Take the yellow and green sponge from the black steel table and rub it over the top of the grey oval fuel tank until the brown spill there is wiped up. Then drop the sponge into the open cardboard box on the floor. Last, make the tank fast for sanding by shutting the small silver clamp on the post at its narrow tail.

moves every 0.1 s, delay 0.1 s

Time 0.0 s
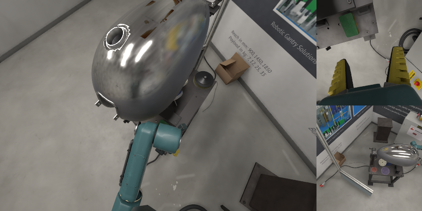C569 R503648258500600500581500441092e468613197

hold
R502505501502500498500
R506512502506500496500
R509521502510500493500
R512527504513500490500
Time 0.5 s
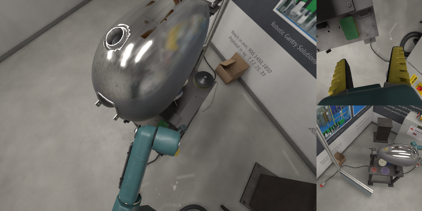C569 R505651259504600506581500441092e467614194

R511530506515500489500
R510532509516500489500
R503534516514500490500
R493536526512500491500
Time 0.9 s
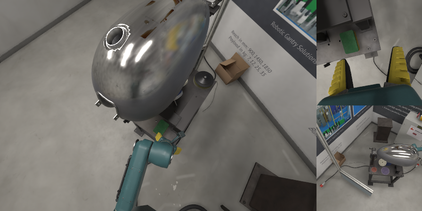C569 R509665263519595526581500441092e464616183

R483533534509500494500
R475529536505500497500
R475522534
R479516527
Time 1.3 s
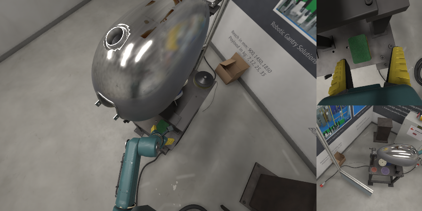C569 R502679277526590535581499441092e466620184

R487509516
R494504506
hold
R500500500
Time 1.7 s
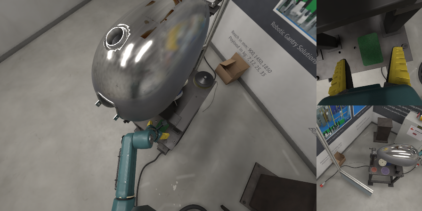C569 R497682283526590535581500441092e467622190

hold
R502505502
R503513505500500500494
R505518507
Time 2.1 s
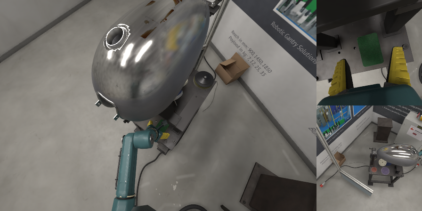C569 R497684283526590535581500441092e467622190

R506521508500500500493
R506520507
R504518506
R503512504
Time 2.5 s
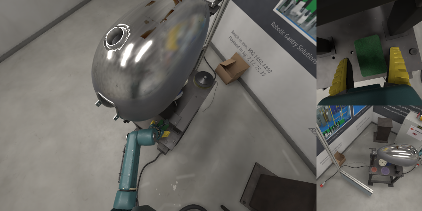C569 R500693286526590535581500441084e467623195

hold
hold
R500500499500500500460
R500500500
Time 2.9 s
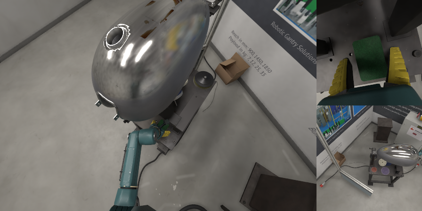C569 R500695287526590535581500441084e467624197

hold
hold
hold
hold
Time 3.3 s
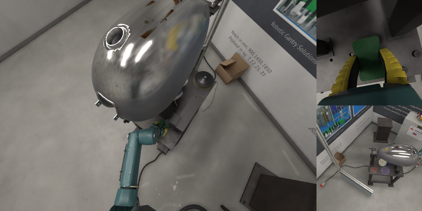C569 R500695287526590536581500441048e467624197

hold
hold
R497491496500500500497
R495480491
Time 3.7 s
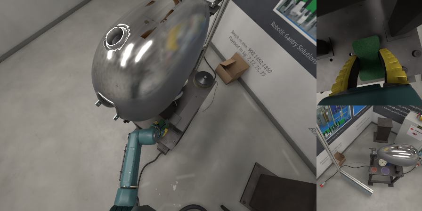C569 R500694287526590535581500441047e467624197

R499471485
R507466481
R519469478
R529475476
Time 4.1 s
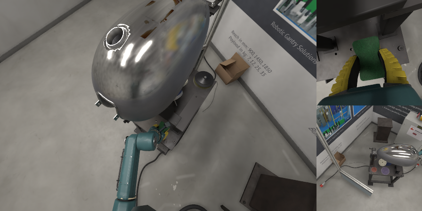C569 R502681280526590536581500441047e467622189

R534478476
R534478476
R534478477
R532479478
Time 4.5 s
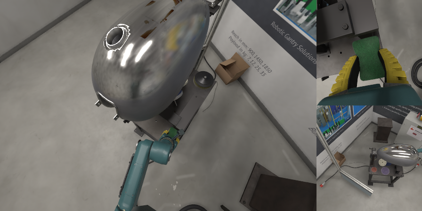C569 R516672269525590536581501441047e464619184

R526483482
R518489487
R510494493
hold
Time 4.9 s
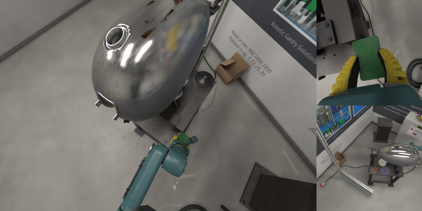C569 R526665262525590536581500441047e462618184

hold
hold
R500498500
R500494500e500490500
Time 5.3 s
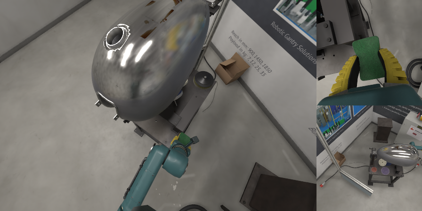C569 R526665262526590536581500441047e462618185

R500488500
R500483501e500482500
R500478500e500478500
R500475500e500476500
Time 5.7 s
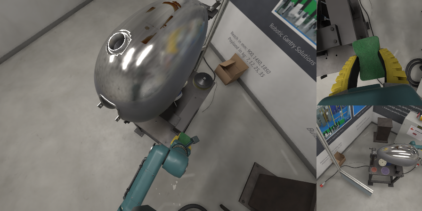C569 R526664262526590536581500441047e462618185

R500477500e500478500
R500478500e500478500
R500479500e500478500
R500479500e500478500
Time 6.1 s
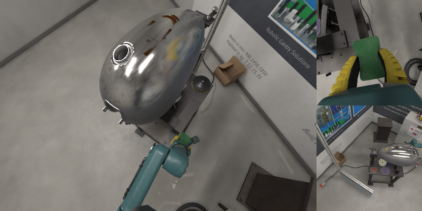C569 R526663262526590536581500441047e462618185

R500478500e500478500
R500478500e500478500
R500478500e500478500
R500479500e500478500
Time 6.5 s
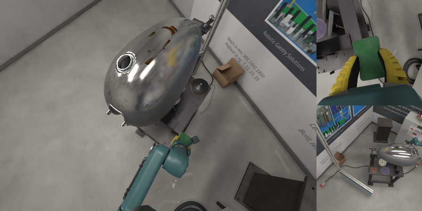C569 R526663262526590536581500441047e462618185

R500479500e500478500
R500478500e500478500
R500479500e500479500
R500483500e500480500
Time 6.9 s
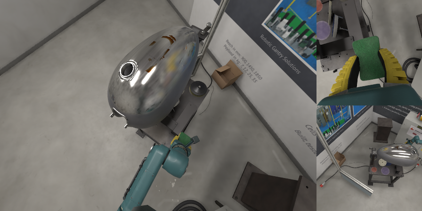C569 R526663262526590536581500441047e462618185

R500489500e500484500
R500495500e500492500
hold
hold
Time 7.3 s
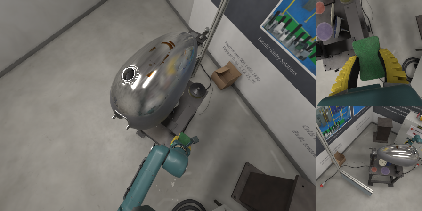C569 R526665262526590536581500441047e462617185

hold
hold
hold
B509500500
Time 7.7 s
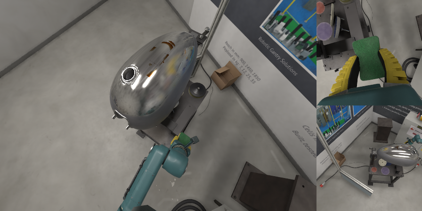C569 R526665262526590536581500441047e462617185

B523500500
B537500500
B542500500
B537500500
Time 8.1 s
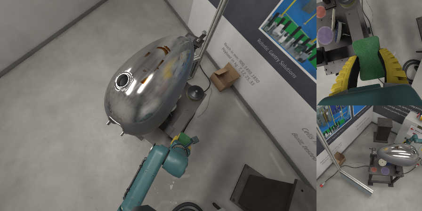C569 R526665262526590536581500441047e461617183

B523500500
hold
hold
R499500499
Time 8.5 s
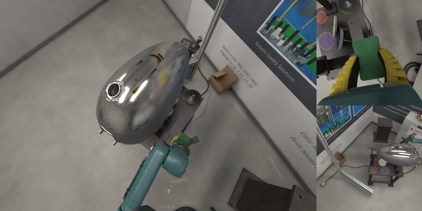C569 R526665262526590535581500441047e462617185

hold
hold
hold
R501488504
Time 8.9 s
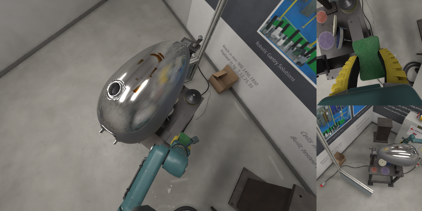C569 R526665262526590536581500441047e462617185

R501474508501500499500
R502462513502500498500
R502456515502500499500
R503451517502500499500
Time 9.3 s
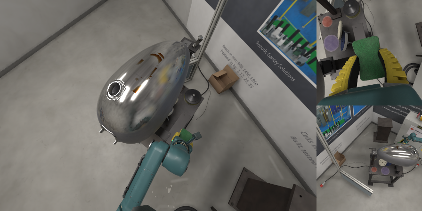C569 R526652266528589537581500441047e464616187

R502451516502500499500
R502451516502500498500
R502451516502500498500
R502451516502500499500
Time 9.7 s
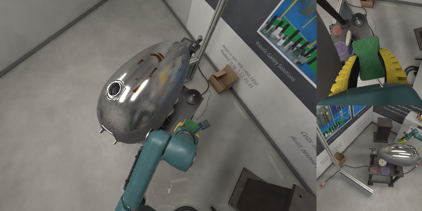C569 R527631273530587540581499441047e468613195

R502452516502500499500
R500452517503499499500
R497452517503499499500
R489454518504500499500
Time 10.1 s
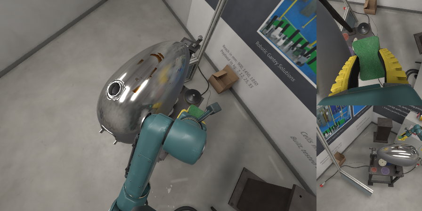C569 R528609280531584544581501442047e473608207

R481458519504500500500
R472464518505500502500
R465469518506500503500
R459474517506500503500
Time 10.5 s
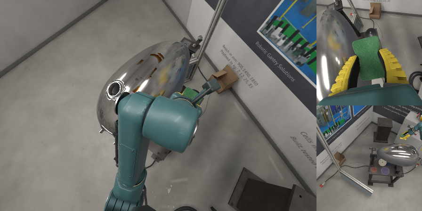C569 R518592288530581550581505442047e474601217

R457477517506500503500
R455482516504499503500
R454487515502499504500
R452493513499499505500
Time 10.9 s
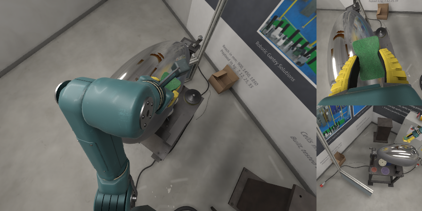C569 R498582295527579555581513442047e468597222

R453497510497499504500
R461500507496499503500
R472501505497499503500
R486502503498499502500
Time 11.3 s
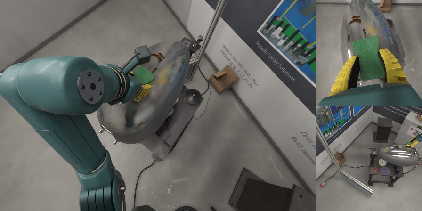C569 R480581299523582552580514442047e461594225

R495501501
hold
hold
R500510502
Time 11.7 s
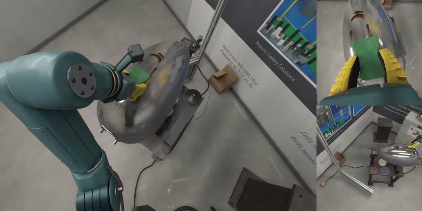C569 R477581299521583551581515443047e460592225

R501520506500500501500
R508518515497499503500
R516509524494499505500
R521503531493499505500
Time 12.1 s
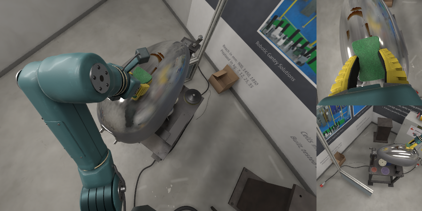C569 R480587304518585549581515443046e461594225

R523503533492499506500
R524503534493499506500
R525504534494499505500
R525506534495499505500
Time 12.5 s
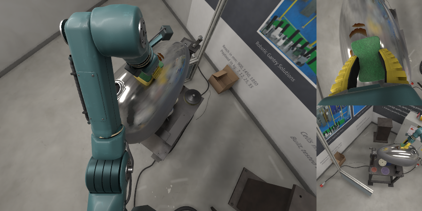C569 R490588318510592539580516442046e467584239

R525507535495500505500
R525508534496500504500
R522508532496499503500
R512507524495499500500
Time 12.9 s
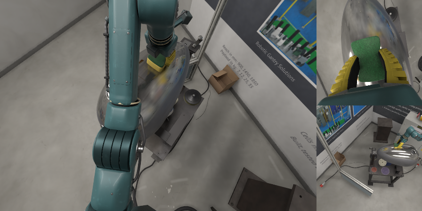C569 R501590333503595531579516441046e474572252

R500504516495499496500
R493503510496499493500
R490501506496499492500
R486500500497499493500
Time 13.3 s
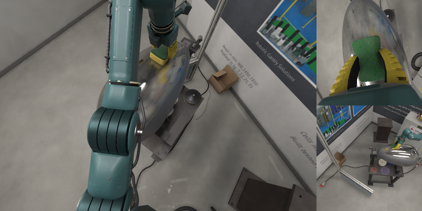C569 R501591340509597523581507441046e475564260

R482499493499499493500
R478498481501500494500
R475496470503500495500
R474497465505500496500
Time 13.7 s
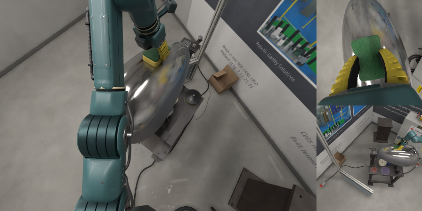C569 R493589334517596524581500442047e469567258

R474498465505500496500
R474499465505500495500
R474500466505500495500
R476501471504500494500
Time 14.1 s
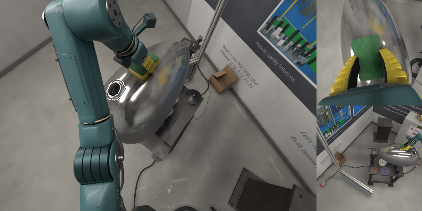C569 R482587320524591533581500442047e462580245

R479502480501500493500
R483503492498500493500
R488503503495500493500
R493503510493501494500
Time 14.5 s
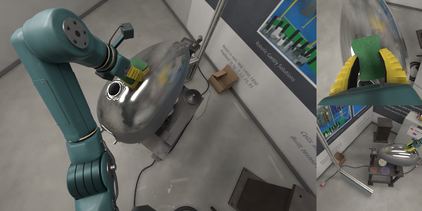C569 R474587313533588535581492442046e456586237

R497503516492500496500
R509503524492500499500
R519503531493501503500
R525504534493501504500
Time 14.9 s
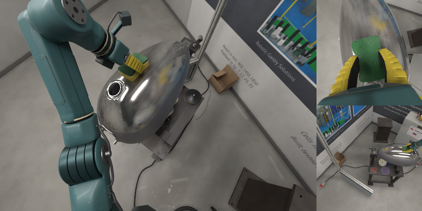C569 R476588322537590524580483443046e454579245

R525505534493500504500
R525506534494500504500
R525507533495500504500
R526504528497500505500
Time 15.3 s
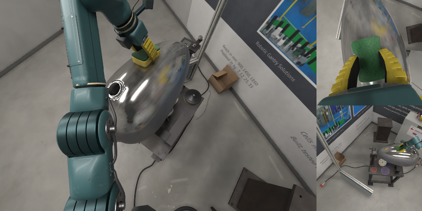C569 R487590337531594513580482444046e460565259

R527499520501501507500
R528491506506501510500
R528484491510501512500
R530488475509501508500
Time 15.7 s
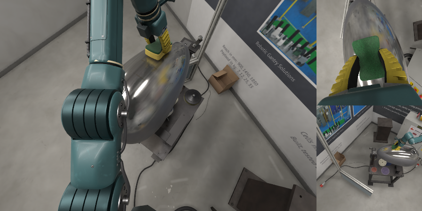C569 R498587343519597516581494442047e468554265

R532497463506501503500
R532503457504501499500e513528468
R532504455503501497500e510519463
R531505455503502497500e509516462
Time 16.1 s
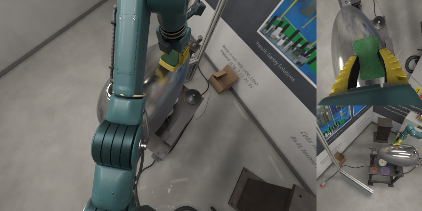C569 R512586327516595526580502441047e477566254

R531505455503502497500
R531506455502501496500
R530507455502501496500
R527512454501502497500
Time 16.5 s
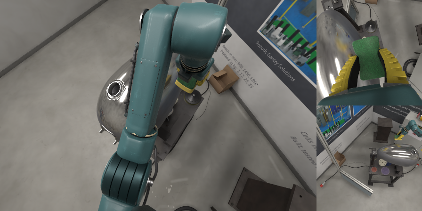C569 R526588307521593530579502439047e480574238

R523516453501502498500
R518522453501502498500
R513527454501502498500
R506532456
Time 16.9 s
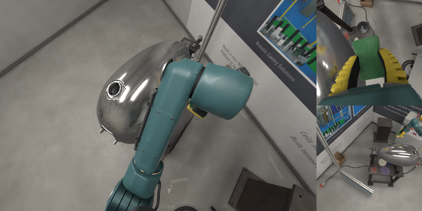C569 R535596287525591533578501437047e481584223

R500536459499502500500
R495540462498502500500
R491542465498502500500
R487542467498502501500
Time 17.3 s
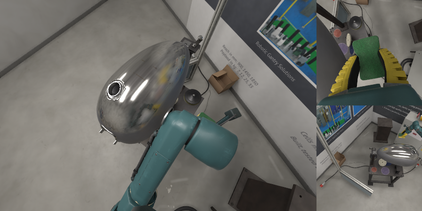C569 R534612269526591532576500435047e475595206

R485543469498502502500
R485543470
R485543470498502501500
R485543469498502501500
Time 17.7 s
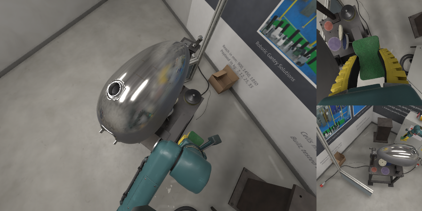C569 R528631255525592529575501434047e465602190

R485543470498501501500
R484543470498501502500
R485541471498502501500
R488533476499502501500
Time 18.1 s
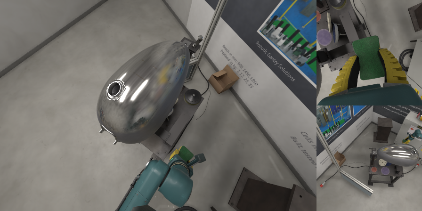C569 R521650242524594526573500432047e456603176

R492524483
R496513491
R498504497499500500500
hold
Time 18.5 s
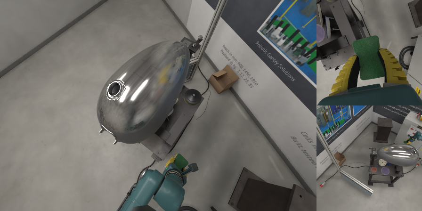C569 R518659236524594525572500431047e451606169

hold
hold
B501500500
B505500500
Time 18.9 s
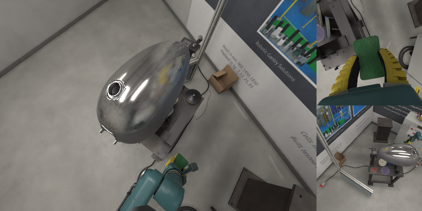C569 R518659236524594524572500431047e451606169

B509500500
B512500500
B515500500
B519500501
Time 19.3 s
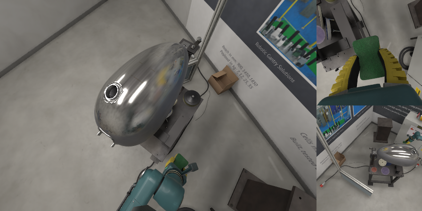C569 R518658236524594524572500431047e451606169

B522500501
B525500500
B529499500
B532499501
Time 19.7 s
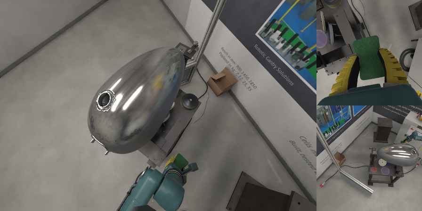C569 R518659236524594524572500431047e450606168

R501500500 B535500501
B538500500
B541500500
B544500501
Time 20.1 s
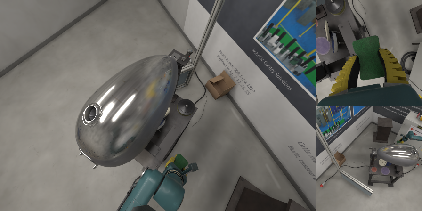C569 R518659236524594524572500431047e450606168

B547500501
B549500501
B552499501
B554499501
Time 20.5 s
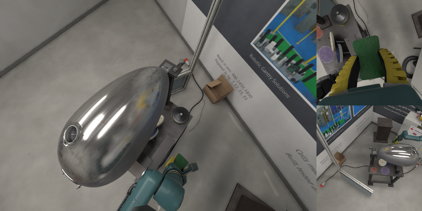C569 R518659236524594524572500431047e449606167

B557500501
B559500501
B561499501
B563499501
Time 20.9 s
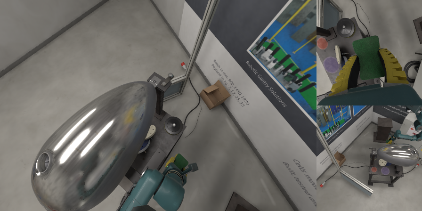C569 R518659236524594525572500431047e449606167

B565499501
B567499501
B568499501
B570499501
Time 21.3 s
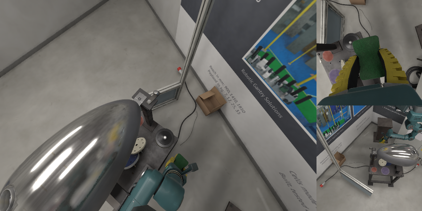C569 R518659236524594524572500431047e449606166

B571499501
B572499501
B573499501
B574499501
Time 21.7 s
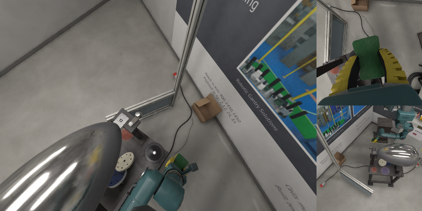C569 R518659236524594524572500431047e449606166

B575499502
B575498502
B575498501
B575499501
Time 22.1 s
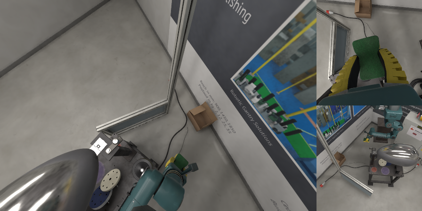C569 R518659236524594524572500431047e448606166

B575498501
B575498501
B575499501
B575498501
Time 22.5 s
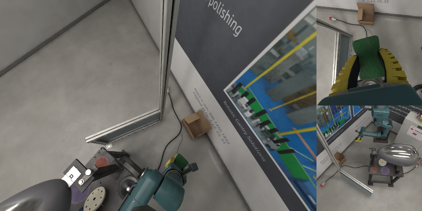C569 R518659236524594525572500431047e448606166

B574497501
B573498502
B572499502
B571498501
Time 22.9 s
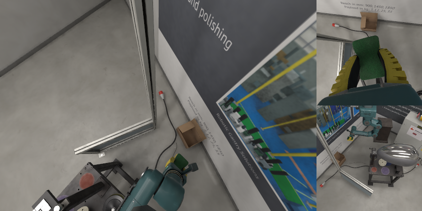C569 R518659236524594524572500431047e449606166

B570497501
B569498501
B567498501
B565498501
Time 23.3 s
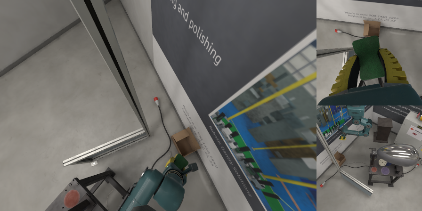C569 R518659236524594525572500431047e449606167

B563498501
B562498501
B560498501
B557498501
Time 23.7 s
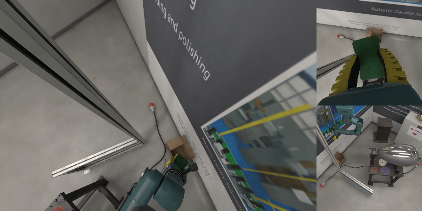C569 R518659236524594524572500431047e449606167

B554498501
B552498501
B550498501
B547498501
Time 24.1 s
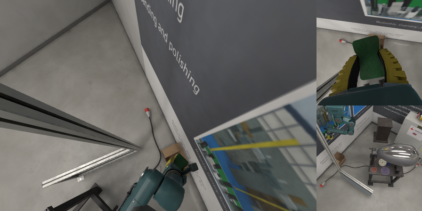C569 R518659236524594524572500431047e449606167

B544498500
B542498500
B539499501
B527499501
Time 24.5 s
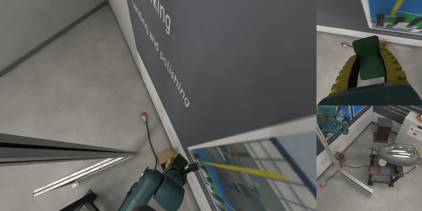C569 R518659236524594524572500431047e450606168

hold
hold
hold
B499500501
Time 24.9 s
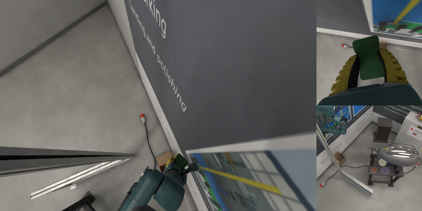C569 R518659236524594524572500431047e451606170

hold
hold
hold
hold
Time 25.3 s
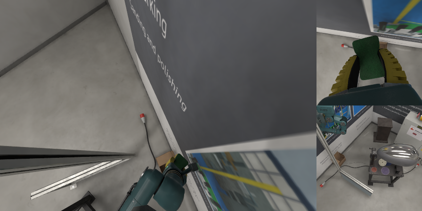C569 R518659236524594524572500431047e451606170

hold
hold
hold
R500501500
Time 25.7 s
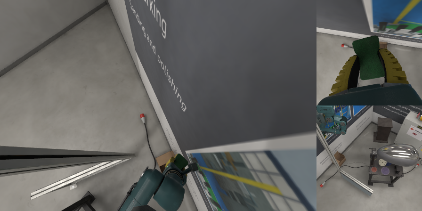C569 R518659236524594524572500431047e451606170

R500503500
R500506500e500507500
R500509500e500511500
R500512500e500514500
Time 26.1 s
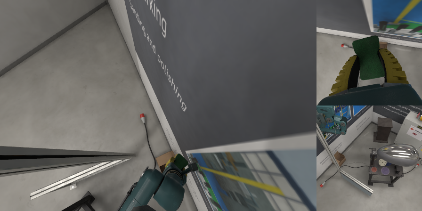C569 R518659236524594524572500431047e451605170

R500515500e500516500
R500519500e500519500
R500521500e500520500
R500524500e500520500
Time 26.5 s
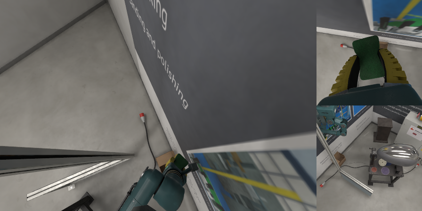C569 R518659236524594524572500431047e451605170

R500524500e500520500
R500522500e500520500
R500520500e500520500
R500519499e500520500
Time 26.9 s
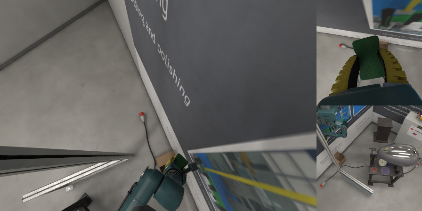C569 R518660236524594524572500431047e451605170

R500520500e500520500
R499521500e500520500
R500521500e500520500
R500519499e500520500
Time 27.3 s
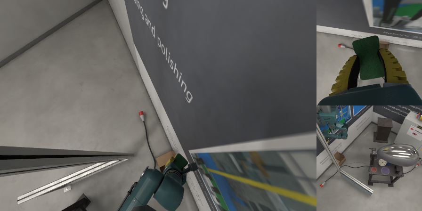C569 R518661236524594524572500431047e451605170

R500518500e500520500
R500520500e500520500
R500520500e500520500
R500519500e500520500
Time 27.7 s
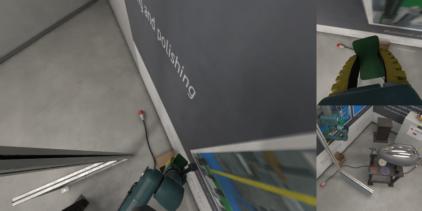C569 R518660236524594524572500431047e451605170

R500519500e500519500
R500519500e500518500
R500518500e500518500
R500518500e500518500
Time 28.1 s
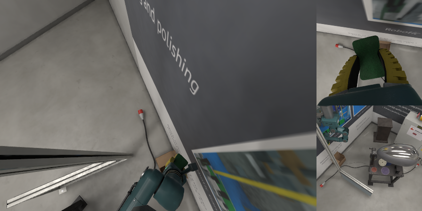C569 R518661236524594524572500431047e451605170

R500519500e500518500
R500518500e500518500
R500517500e500518500
R500516500e500518500
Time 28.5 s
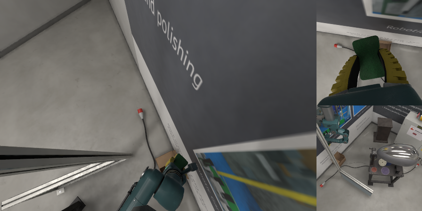C569 R518661236524594524572500431047e451605170

R500518500e500518500
R500519500e500518500
R500517500e500518500
R500517500e500518500
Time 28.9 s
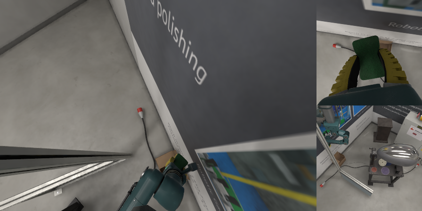C569 R518661236524594524572500431047e451605170

R500518500e500518500
R500519500e500518500
R500518500e500517500
R500516500e500516500
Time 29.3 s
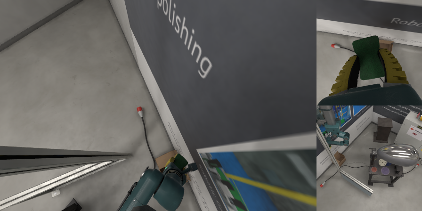C569 R518661236524594524572500431047e451606170

R500516500e500516500
R500516500e500516500
R500515500e500516500
R500515500e500516500
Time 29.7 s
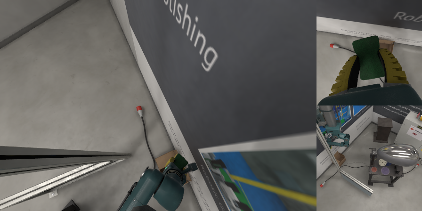C569 R518661236524594524572500431047e451606170

R500517500e500516500
R500516500e500516500
R500516500e500516500
R500515500e500516500
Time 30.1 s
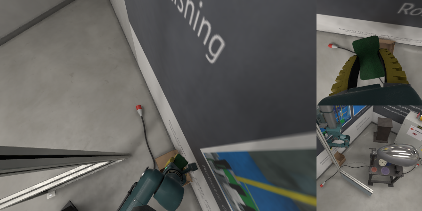C569 R518661236524594524572500431047e451606170

R500516500e500516500
R500516500e500516500
R500515500e500516500
R500515500e500516500
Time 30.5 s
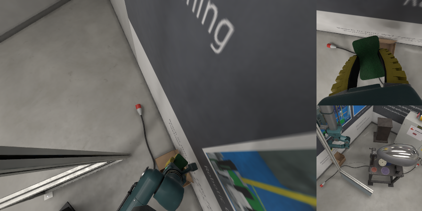C569 R518661236524594524572500431047e451606170

R500516500e500516500
R500515500e500515500
R500513500e500514500
R500510500e500514499
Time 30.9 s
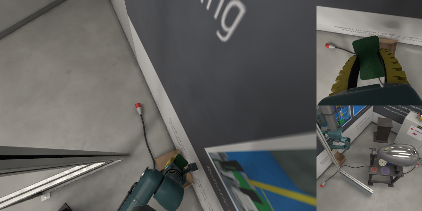C569 R518661236524594524572500431047e451606170

R500507500e500511499
Re500506500
hold
R500501500
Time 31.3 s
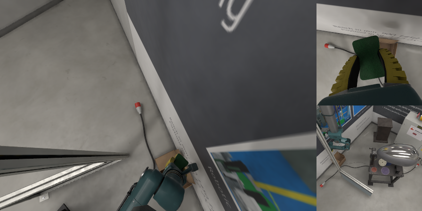C569 R518659236524594524572500431047e451606170

hold
hold
hold
R500503500e500502499
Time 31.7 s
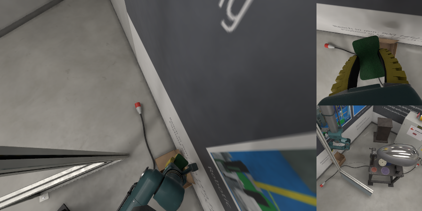C569 R518659236524594524572500431047e451607170

R500508500e500508499
R500516500e500513499
R500521500e500515500
R500518501e500515500
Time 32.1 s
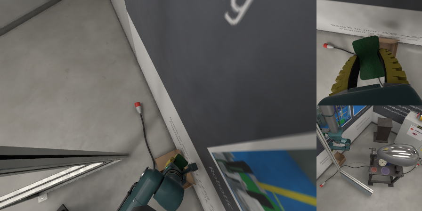C569 R518661236524594524572500431047e451606170

R500514500e500515499
R500513500e500515500
R500515500e500515500
R500516500e500515500
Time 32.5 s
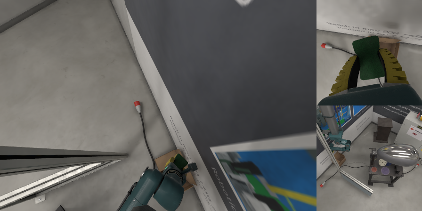C569 R518661236524594524572500431047e451606170

R500516500e500515500
R500514500e500515499
R500514500e500515500
R500514500e500515500
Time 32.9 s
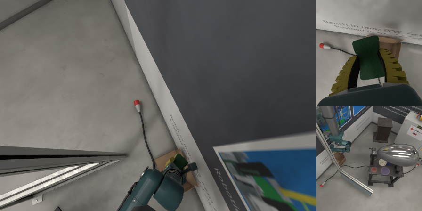C569 R518661236524594524572500431047e451606170

R500515500e500515500
R500514500e500515500
R500513500e500514499
R500509500e500513500
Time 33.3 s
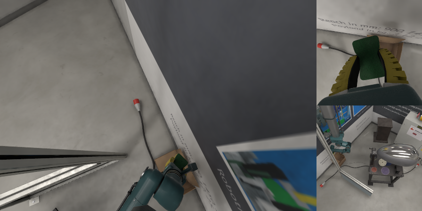C569 R518661236524594524572500431047e451606170

hold
Re500502500
hold
hold
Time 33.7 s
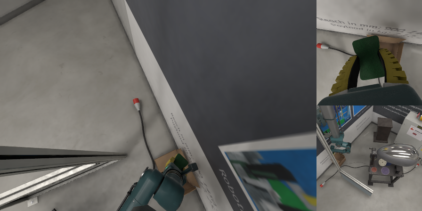C569 R518659236524594524572500431047e451607170

R501512494500502501500e497505500
R502525487499505501500
R503535480498508501500
R505541476499509502500
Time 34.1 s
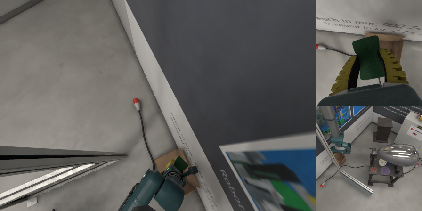C569 R519665232524595522569500427047e450607170

R505546475499510502500
R505546475498510502500
R505546474498510502500
R505546475498510502500
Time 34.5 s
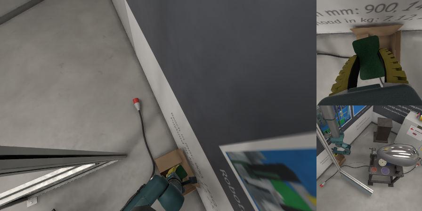C569 R521685221523596517557501418047e447610173

R504547476498509501500
R503548479498509501500
R502549483499507501500
R503550487499505501500
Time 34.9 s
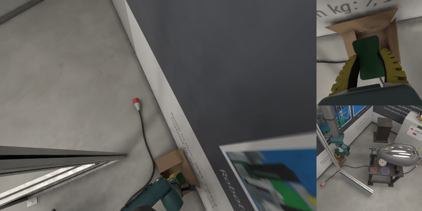C569 R523706212522597511546500411047e448616179

R502551492499503500500
R501551497
R500551499
R500550500
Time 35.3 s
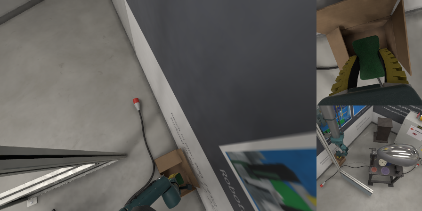C569 R524729209521597510542500409047e456623186

R500543500
R500536500
R500530500
R500523500500500500526
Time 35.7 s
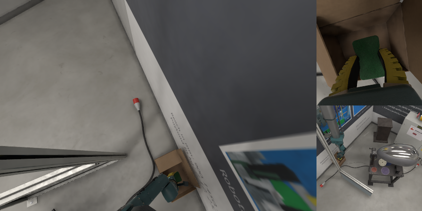C569 R524748209522597510542500409047e469628195

R500512500
hold
R498501499
hold
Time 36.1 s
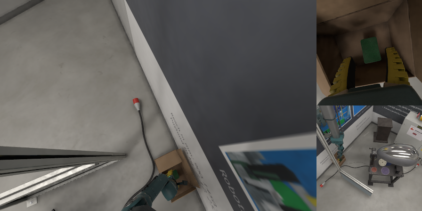C569 R524752209522597510542500409072e479628200

hold
hold
hold
hold
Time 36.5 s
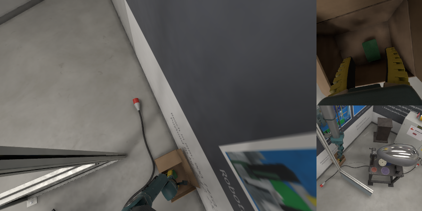C569 R524752209522597510542500409072e479628201

hold
R500489500500499501503e477502486
R499478500499498502500
R495467498499497502493
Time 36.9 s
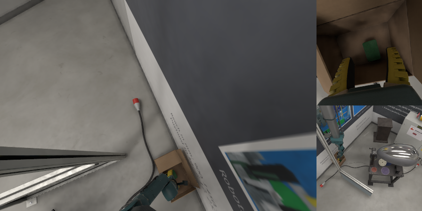C569 R524749209521597510543500410076e475629198

R495456498498496503500
R495447500498495504493
R492446502498494504500
R483451506497493504497
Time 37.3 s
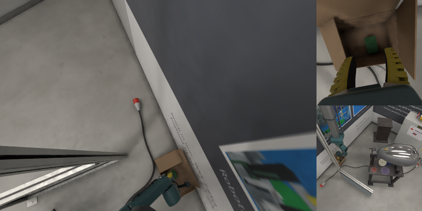C569 R521729208516598509549500413068e458626188

R472458512497491505500
R463468518497490505500
R457479522497489504500
R453486524497489504496
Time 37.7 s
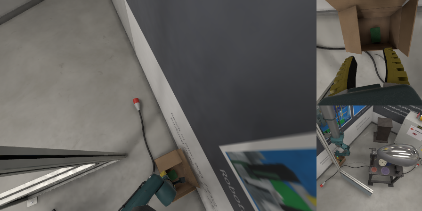C569 R508712214509599505560499420065e449619175

R452489525498489505500
R451490524498489505500
R449490520497489505500
R447489512497488505495
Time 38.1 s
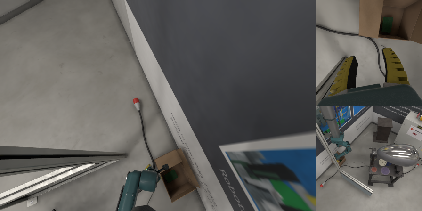C569 R487707224504600502573498432062e462615161

R445489502497488505500
R446490490496489504496
R448490482496489504500
R450490477496489504495
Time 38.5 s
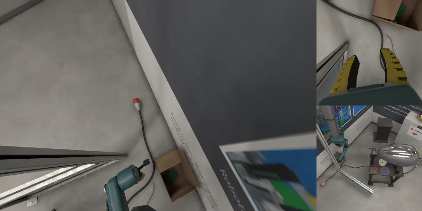C569 R464702224500600497584498445055e485612161

R451490474496489504500
R452489472495490504496
R452486471494491504500
R454481471493492504495
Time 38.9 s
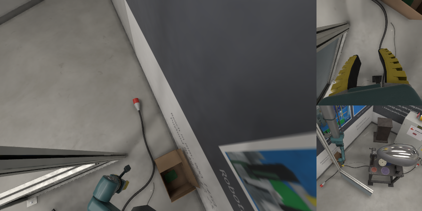C569 R443697212498600491591499459047e502610178

R456476471492493504500
R461471472491495504495
R464466473490497504500
R467462473489498504495
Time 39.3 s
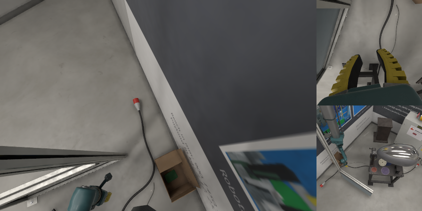C569 R425685200493598480595500468039e500612189

R469460474488498504500
R471459475488499503495
R472458475489500503500
R471457475489500503495
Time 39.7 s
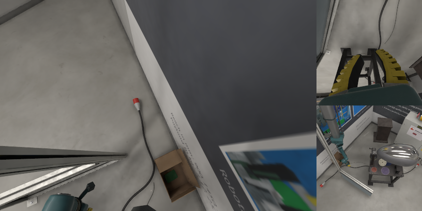C569 R412667189489593465595500470032e493612192

R471458475488499503500
R471458475488499503495
R472457476489499503500
R474455477489499503495
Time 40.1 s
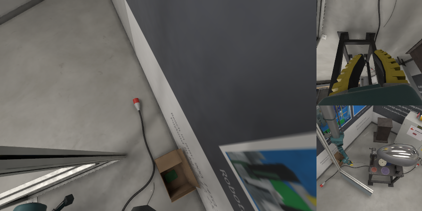C569 R400649178485585450596500471024e484613193

R476454478489500503500
R477454479490500503496
R479453480491499503500
R480451482491499503496
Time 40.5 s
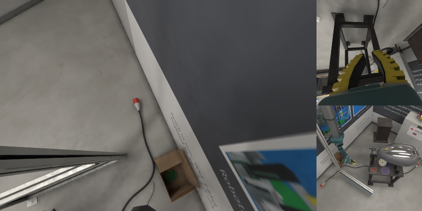C569 R390629169482576438596500471018e472611193

R482450483491499502500
R484450484492500502497
R486449486492500502500
R487447487493500502496
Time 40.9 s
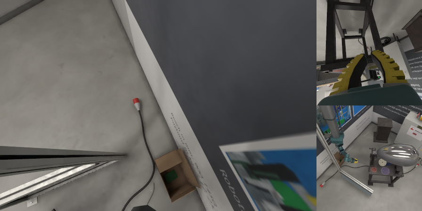C569 R382606161480568429596500472013e460607193

R489447489493500502500
R490447490493499502500
R491446491494499502500e471483501
R492446490495500502500e469482500
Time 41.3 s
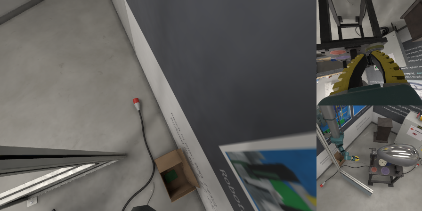C569 R377583156479560423596499473010e448600193

R492446490494500502500e469481500
R492446490494500502497e469479501
R492446491494500502500
R492446491494500502500
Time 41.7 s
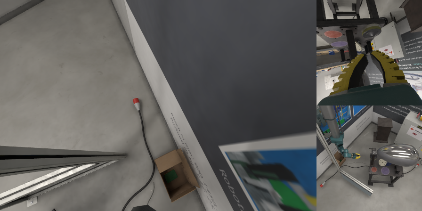C569 R374559152477553418596500473008e434592193

R492446491494500502500
R492446491494500502500
R492446491494500502500
R492446489494500502493
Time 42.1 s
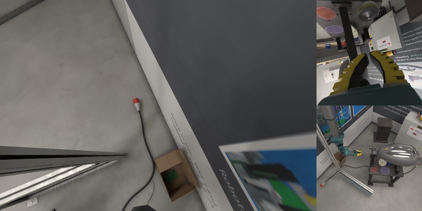C569 R370536148477546414597500474006e423577193

R491447487494500502500
R490449482495501502500
R489453476496501501500
R488456469
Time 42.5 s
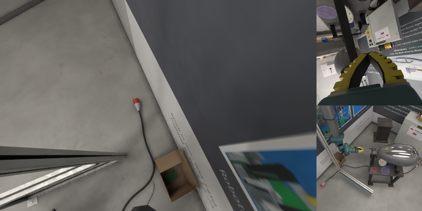C569 R367513141477539411597500474000e416560190

R487460464
R489467466
R491476473
R494485483
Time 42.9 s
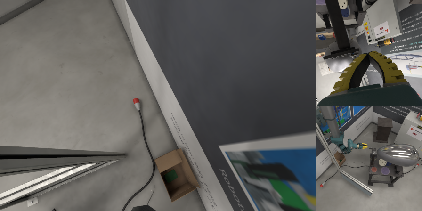C569 R362496127477538410597499475000e412543181

R497494492499501501500
R498500498
hold
hold
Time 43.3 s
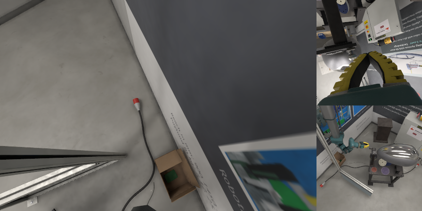C569 R361494124476538410597499474000e411539177

hold
R493502491500502500500
R486504483500504500500e506497488
R481503491500504501500
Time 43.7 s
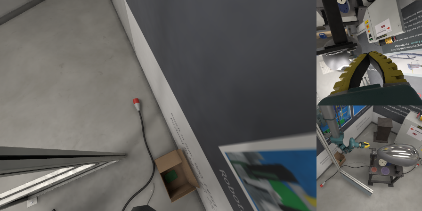C569 R359495121474538411596499472000e411539176

R478502505500503501500
R476501513
R474501512
R473501508
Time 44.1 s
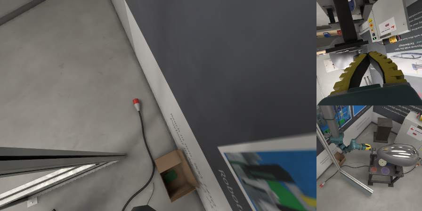C569 R349496123471537412595500469000e410537176

R473501504
R475501500
R478500497
R481500494
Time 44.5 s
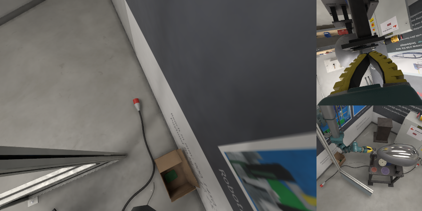C569 R338496124472537412595500469000e406532178

R485500493
R491500496
hold
hold
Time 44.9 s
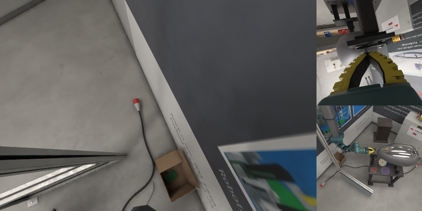C569 R333496123471537412595500469000e404527178

hold
R502495505
R506490514500500500526
R513486524
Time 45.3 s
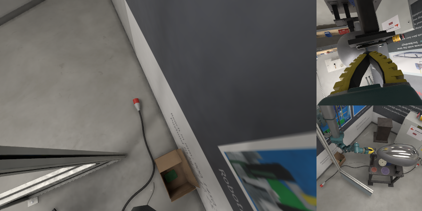C569 R334494124471537412595500469000e405527178

R518487531500500500540
R521487533500500500540
R522488531500500499540
R518491524500499499530
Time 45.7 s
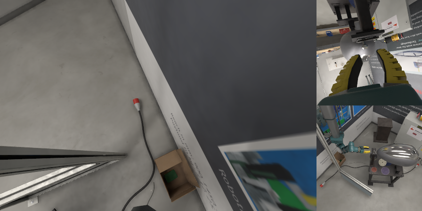C569 R342489137470537412595500468046e406527185

R512494517
R506497509
Re504497502
hold
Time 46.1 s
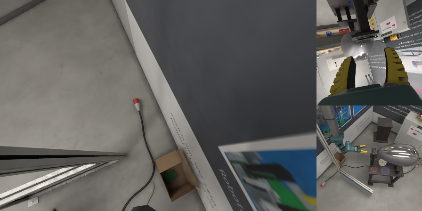C569 R346487144471537412595500469070e408526190

hold
hold
hold
hold
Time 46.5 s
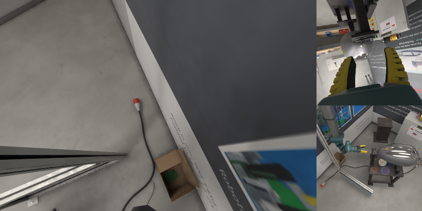C569 R346486144471537412595500469070e409526190

hold
hold
hold
hold
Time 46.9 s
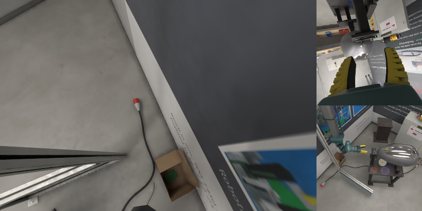C569 R346486144471537412595500469070e409526190

hold
hold
hold
hold
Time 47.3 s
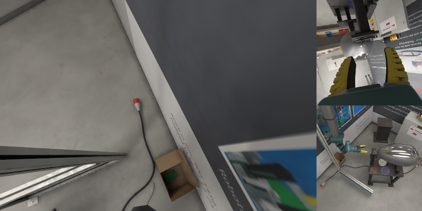C569 R346486144471537412595500469070e409526190

hold
hold
hold
hold
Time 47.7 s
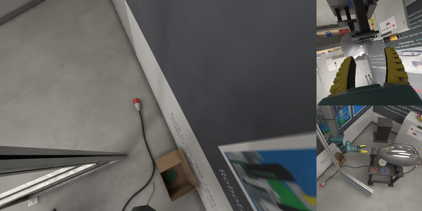C569 R346486144471537412595500469070e409526190

done
